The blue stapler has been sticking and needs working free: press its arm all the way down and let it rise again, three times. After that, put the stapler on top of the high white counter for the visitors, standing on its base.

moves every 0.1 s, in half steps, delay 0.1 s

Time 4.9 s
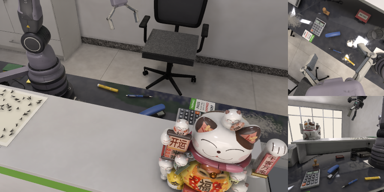C542 R489600457526590466414506449092

hold
R502510500500496500500
R508526497498488502500
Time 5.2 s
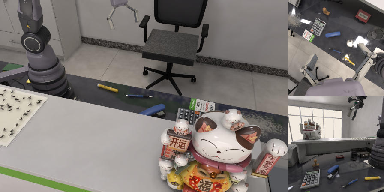C542 R489600457526590466414506448092

R515546494496480503500
R521564493496472503500
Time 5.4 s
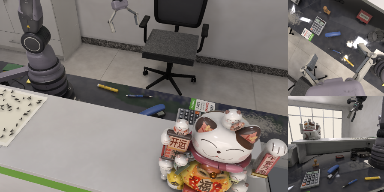C542 R491604456528590467418504443092

R523576492496466503500
R525582490496464503500
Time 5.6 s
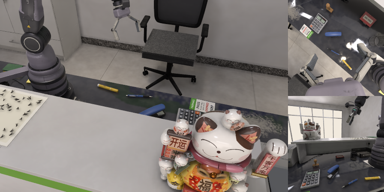C542 R493611455530590469425502434092

R527586490496462503500
R527588492496462503500
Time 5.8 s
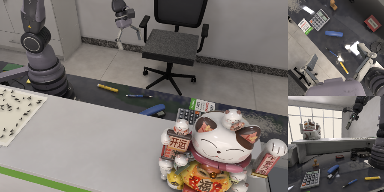C542 R495618454533590471432501427092

R527590492498462500500
R527590490500462498500
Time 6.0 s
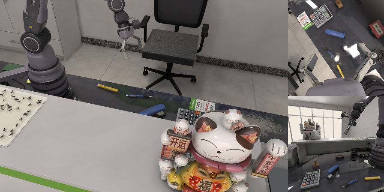C542 R499631453536590476446499416092

R529592489499462496500
R531594489499464494500
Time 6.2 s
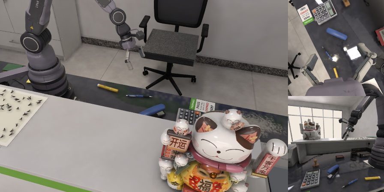C542 R502641452540590481459499409092

R525576492499470494500
R516550496499480496500
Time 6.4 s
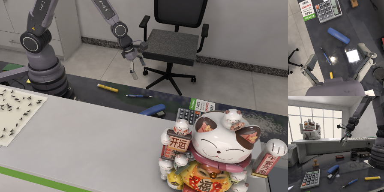C542 R505649451543589485469499405092

R510530498501488496500
R510526496501492496500
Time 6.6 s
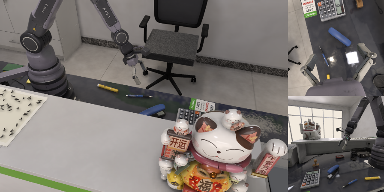C542 R507656450546588489478500402092

R509526495499492496500
R509526495497490496500
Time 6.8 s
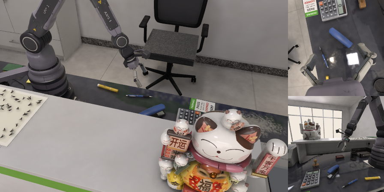C542 R508658450548588491481501402092

R508526497497490496500
R512536496499488494460
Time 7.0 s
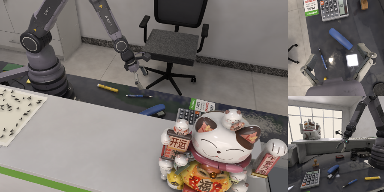C542 R509661450549587492484500401092

R519560493500480490500
R525578492500474488500
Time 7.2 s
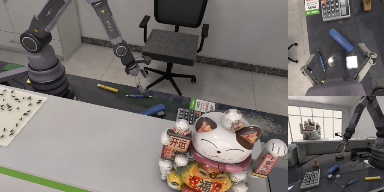C542 R510666449552585495490500400091

R521568493500478488500
R516546496500484490500
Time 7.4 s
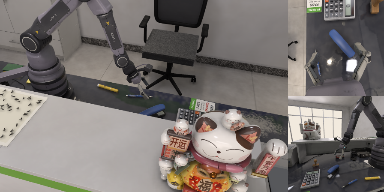C542 R512673448555584499498500400082

R508522499
R502506500
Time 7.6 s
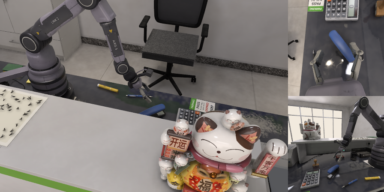C542 R514679448558581503505500400060

R500500500
hold
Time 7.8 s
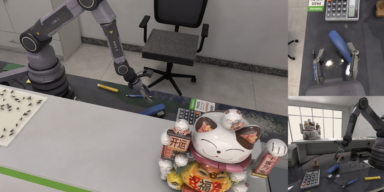C542 R514679448558581503505500400052

R504504499500500500460
R517512503500500500460
R531520505500500500460
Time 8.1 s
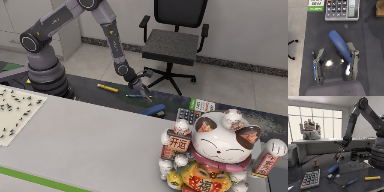C542 R515680448558581503505500400050

R544528507500500500460
R548534507500500500464
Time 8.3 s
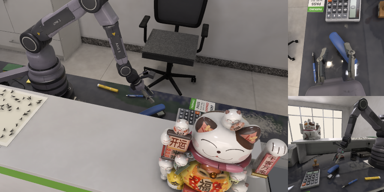C542 R518682448558581503505500400036

R541536506
R531534505
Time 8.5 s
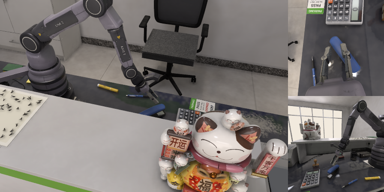C542 R523685449558581503505500400018

R519532503
R508530501
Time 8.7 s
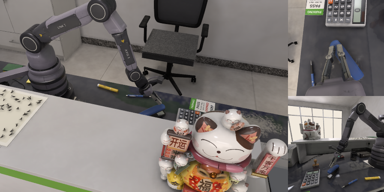C542 R527689450558581503505500400000

R502528500
R500528500
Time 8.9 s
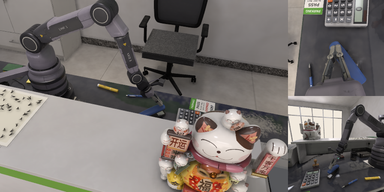C542 R528692450558581503505500400000

R500526500
R498524500
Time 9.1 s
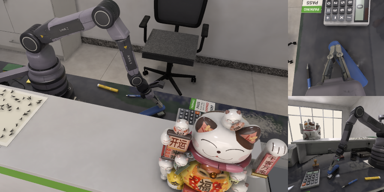C542 R528696450558581503505500400000

R498518500
R496514499
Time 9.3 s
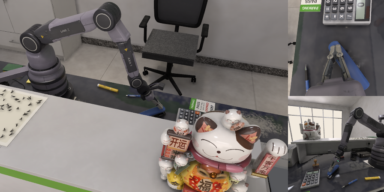C542 R528697450559581503505500400000

hold
hold
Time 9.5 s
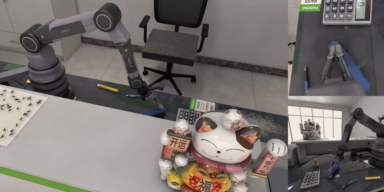C542 R528698450559580504505500400000

R496496499
R496482499
R498474500
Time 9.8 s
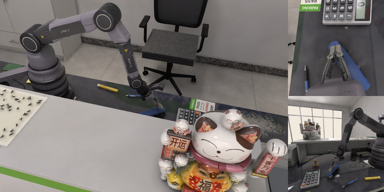C542 R528698450559581504505500400000

R500476500
R500484500
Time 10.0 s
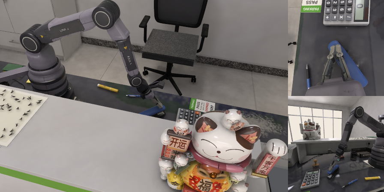C542 R528695450558581503505500400000

hold
R500512500
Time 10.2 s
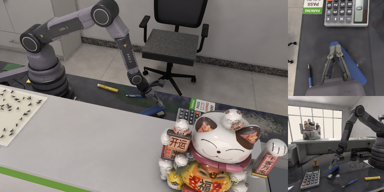C542 R528693450558581503505500400000

R500526500
R500530500
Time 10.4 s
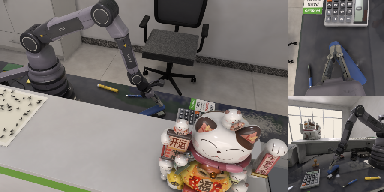C542 R528694450558581503505500400000

R498528500
R498520500
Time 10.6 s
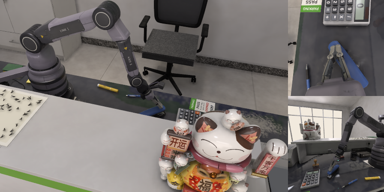C542 R528697450559581503505500400000

hold
R496496501
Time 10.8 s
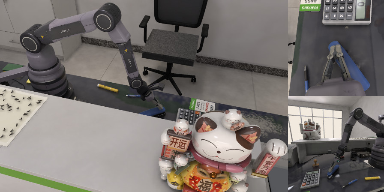C542 R528698450559581503505500400000

R496482501
R498474500
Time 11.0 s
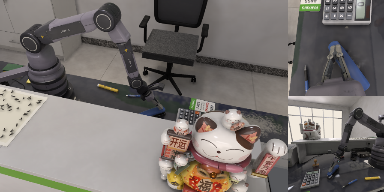C542 R528697450559581503505500400000

R500476500
R500484500
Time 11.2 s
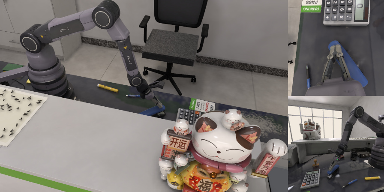C542 R528695450558581503505500400000

hold
R500512500
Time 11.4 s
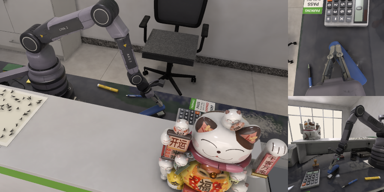C542 R528693450558581503505500400000

R500528500
R500530500
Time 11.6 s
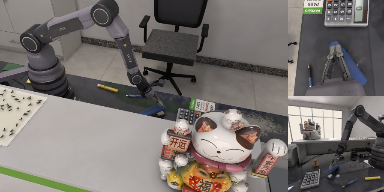C542 R528694450558581503505500400000

R500528500
R498520500
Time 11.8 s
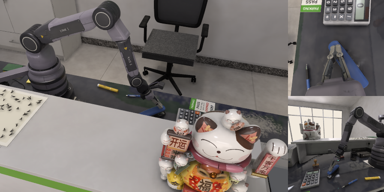C542 R528697450559581503505500400000

R498512500
hold
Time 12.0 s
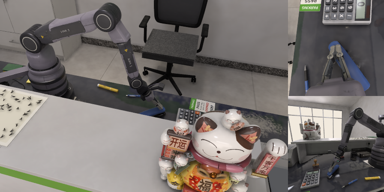C542 R528698450559581503505500400000

hold
R498496500
R496480499
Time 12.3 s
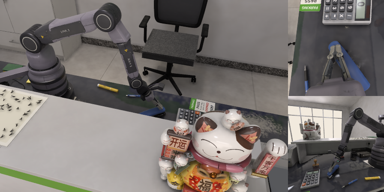C542 R528698450559581503505500400000

R496470499498498502500
R493470497500494500540
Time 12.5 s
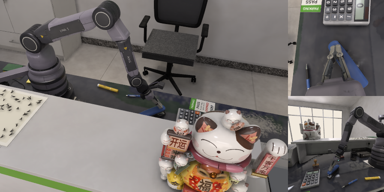C542 R528695450558581503505500400000

R487480492500484500540
R476490488500476500540
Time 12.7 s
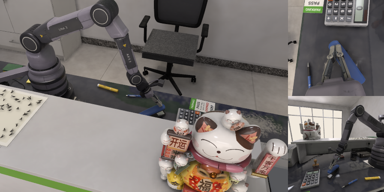C542 R527692449558581505509500400002

R472496486500470500540
R469500485500466500540
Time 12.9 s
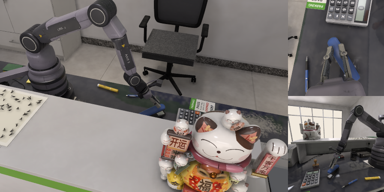C542 R524691448557581511519500402018

R469502485502468500540
R472504486502472500535
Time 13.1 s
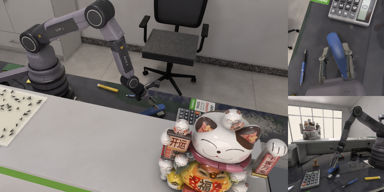C542 R521692446556581518531500405035

R476502490500476500500
R482502491500484500500
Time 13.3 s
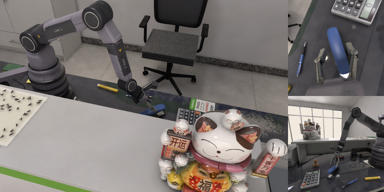C542 R518692444554581524540500409053

R491500495500492500500
hold
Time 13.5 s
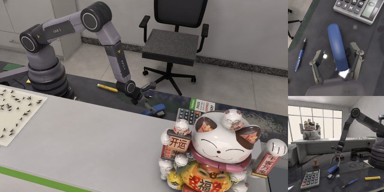C542 R516692443552581526545500411066

hold
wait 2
R506514501
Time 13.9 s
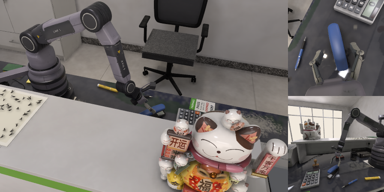C542 R516692443552581526546500411066

R509530503
R509540505
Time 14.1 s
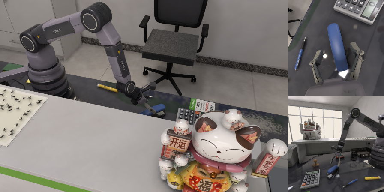C542 R516693444552581526546500411066

R511542504
R511542504
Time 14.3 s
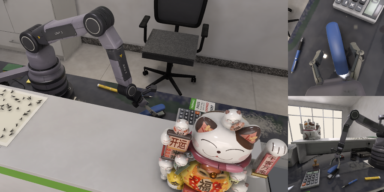C542 R517697444552581526546500411066

R510534502500502500500
R504520501
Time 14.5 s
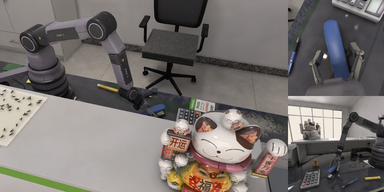C542 R519702445552581526546500411066

hold
R500500500
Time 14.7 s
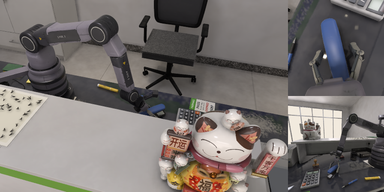C542 R519705445552581526545500411066

R500500500500500500460
R500500500500500500460
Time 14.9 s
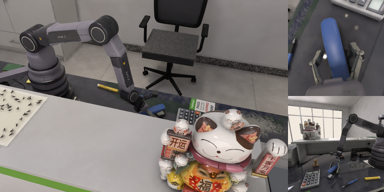C542 R519705445552581526545500411066

R500500500500500500460
R500500500500500500460
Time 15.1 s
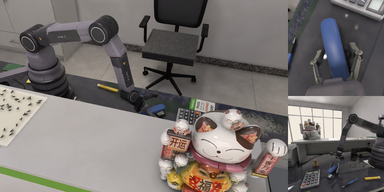C542 R519705445552581526545500411059

R500500500500500500460
R500500500500500500460
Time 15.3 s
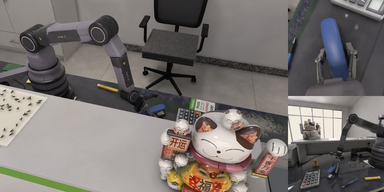C542 R519705445552581526545500411042

R500500500500500500465
hold
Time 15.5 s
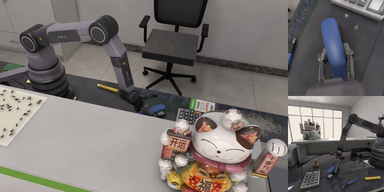C542 R519705445552581526545500411034

hold
hold
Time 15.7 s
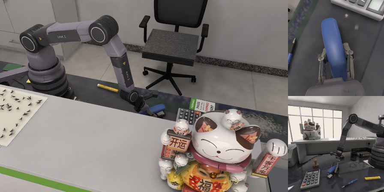C542 R519705445552581526545500411034

R497482496
R495460495
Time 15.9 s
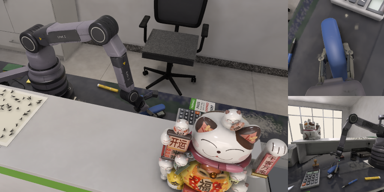C542 R519705445552581526545500411034

R492434489
R487414484500502500500
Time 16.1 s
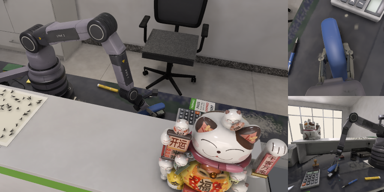C542 R519701444552581526545500411034

R484406476500508500500
R479406469500512502500
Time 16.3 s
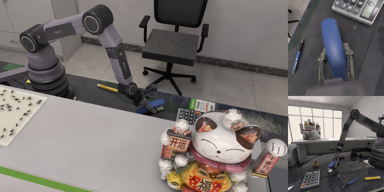C542 R517692442553581526544500410034

R474408464500516502500
R471412458500520500500
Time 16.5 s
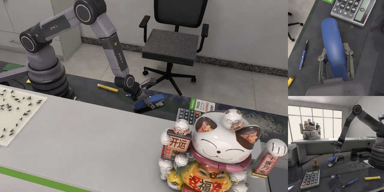C542 R516684440553581524541500409034

R469414456500520500500
R469412456500520500500
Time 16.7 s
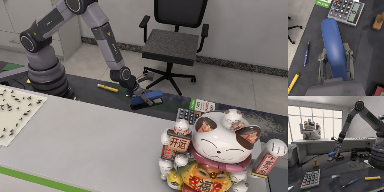C542 R512671434555581519533500406034

R469414456500522500500
R469416454500522500500
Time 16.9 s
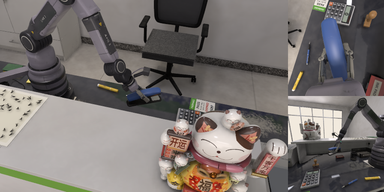C542 R509662430557581515526500403034

R466416453500522502500
R466418451500524502500
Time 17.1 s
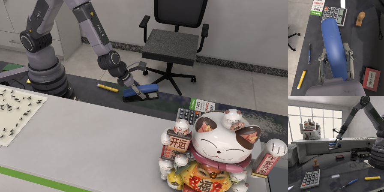C542 R506655426557581511519500402034

R463422445500524500500
R458428440500524500500
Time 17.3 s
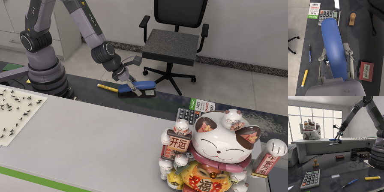C542 R501643419558581505509500400034

R455436434500526500500
R453446430500526500500
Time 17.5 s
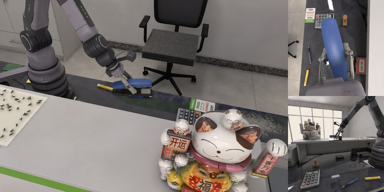C542 R497635412558581500500500400034

R448458425500524500500
R445468419500524502500
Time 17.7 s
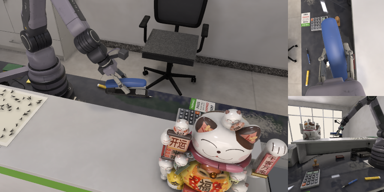C542 R492629405558581494490500401034

R445482418500524502500
R443492418500524500500
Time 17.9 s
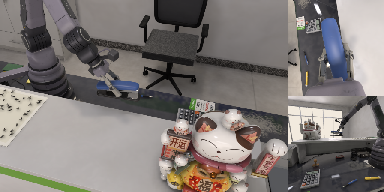C542 R485625396557581489481500402034

R442498416500522500500
R443504418498522500500
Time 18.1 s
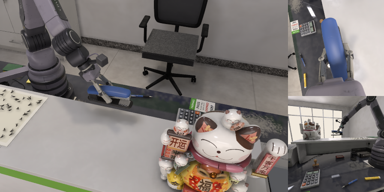C542 R479624387556581484472501404034

R448516425498520500500
R456530436500516500500
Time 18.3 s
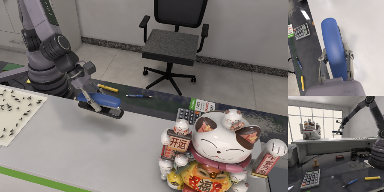C542 R473625378555581479464500407034

R473540458500510500500
R489538481500506500500
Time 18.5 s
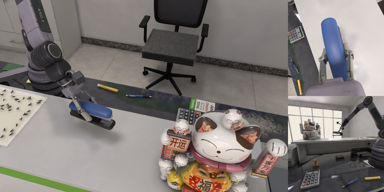C542 R468628370553581476459500409034

R495524497
hold
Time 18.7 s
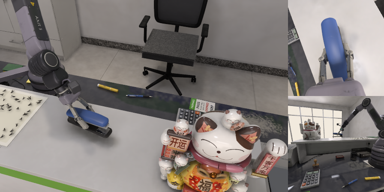C542 R466632368553581475456500410034

hold
hold
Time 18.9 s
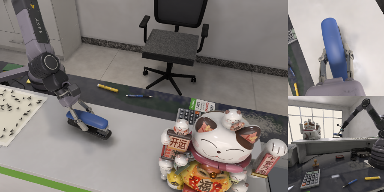C542 R466634368553581475456500410034

R500514500
R500528500
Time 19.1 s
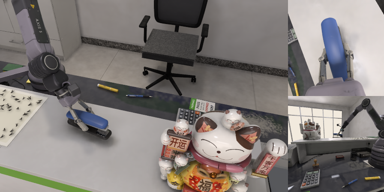C542 R466634368553581475456500410034

R500530500
R500524500
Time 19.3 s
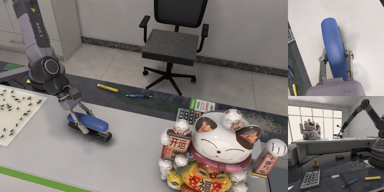C542 R466638368553581475456500410034

R500516500
R500512500
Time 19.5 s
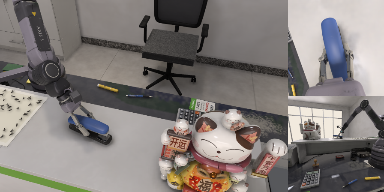C542 R466640368553581475456500410034

hold
hold
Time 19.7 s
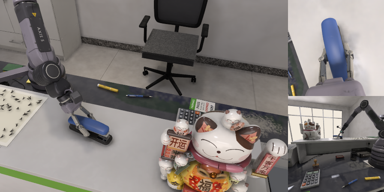C542 R466640368552581474456500410034

hold
R500506500500500500518
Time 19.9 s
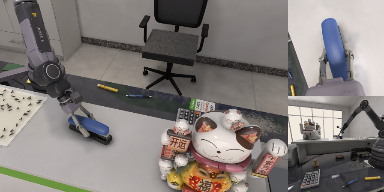C542 R466640368552581474456500410034

hold
R500504500
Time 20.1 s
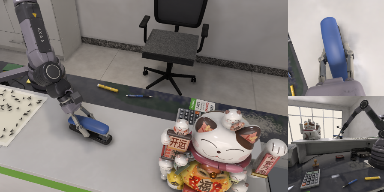C542 R466641368552581474456499410037

hold
hold
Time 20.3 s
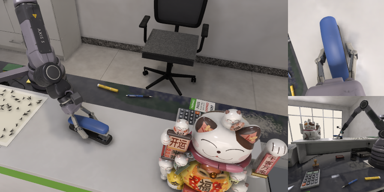C542 R466641368552581474456500410051

hold
R496490503500500500514
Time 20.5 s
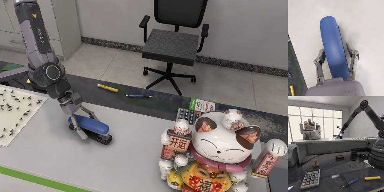C542 R466641368552581474456500410052

R489472506
R481448509
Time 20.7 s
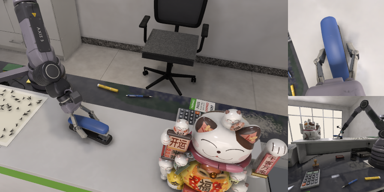C542 R466640368552581474456500410053

R476428512
R472416514
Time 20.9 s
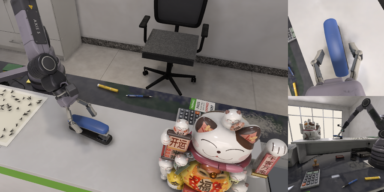C542 R463633369552581474456500410065

R470410515
R474420512
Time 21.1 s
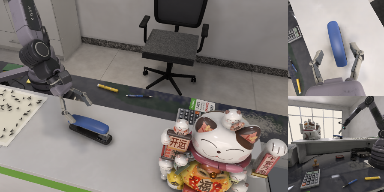C542 R461626371552581474456500410066

R479440509
R487462506
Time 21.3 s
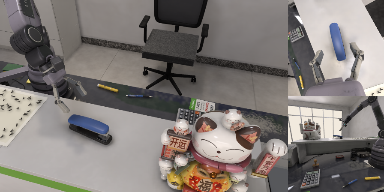C542 R457615372553581474456500410066

hold
R500496500
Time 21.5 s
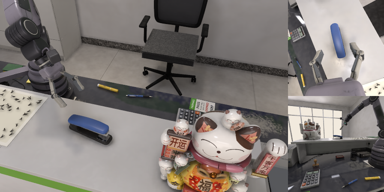C542 R456612373553581474456500410066

hold
hold
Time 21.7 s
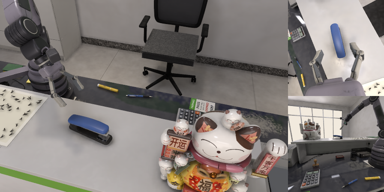C542 R456612373552581474456500410066

hold
hold
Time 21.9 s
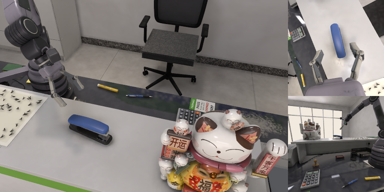C542 R456612373552581474456500410066

hold
hold
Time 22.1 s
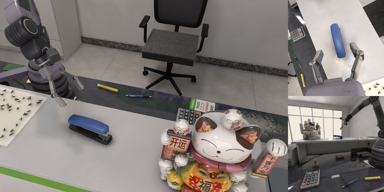C542 R456612373552581474456500410066

hold
hold
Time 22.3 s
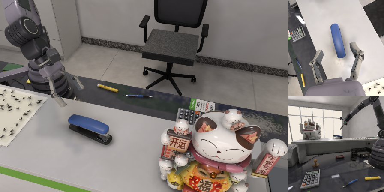C542 R456612373552581474456500410066

done
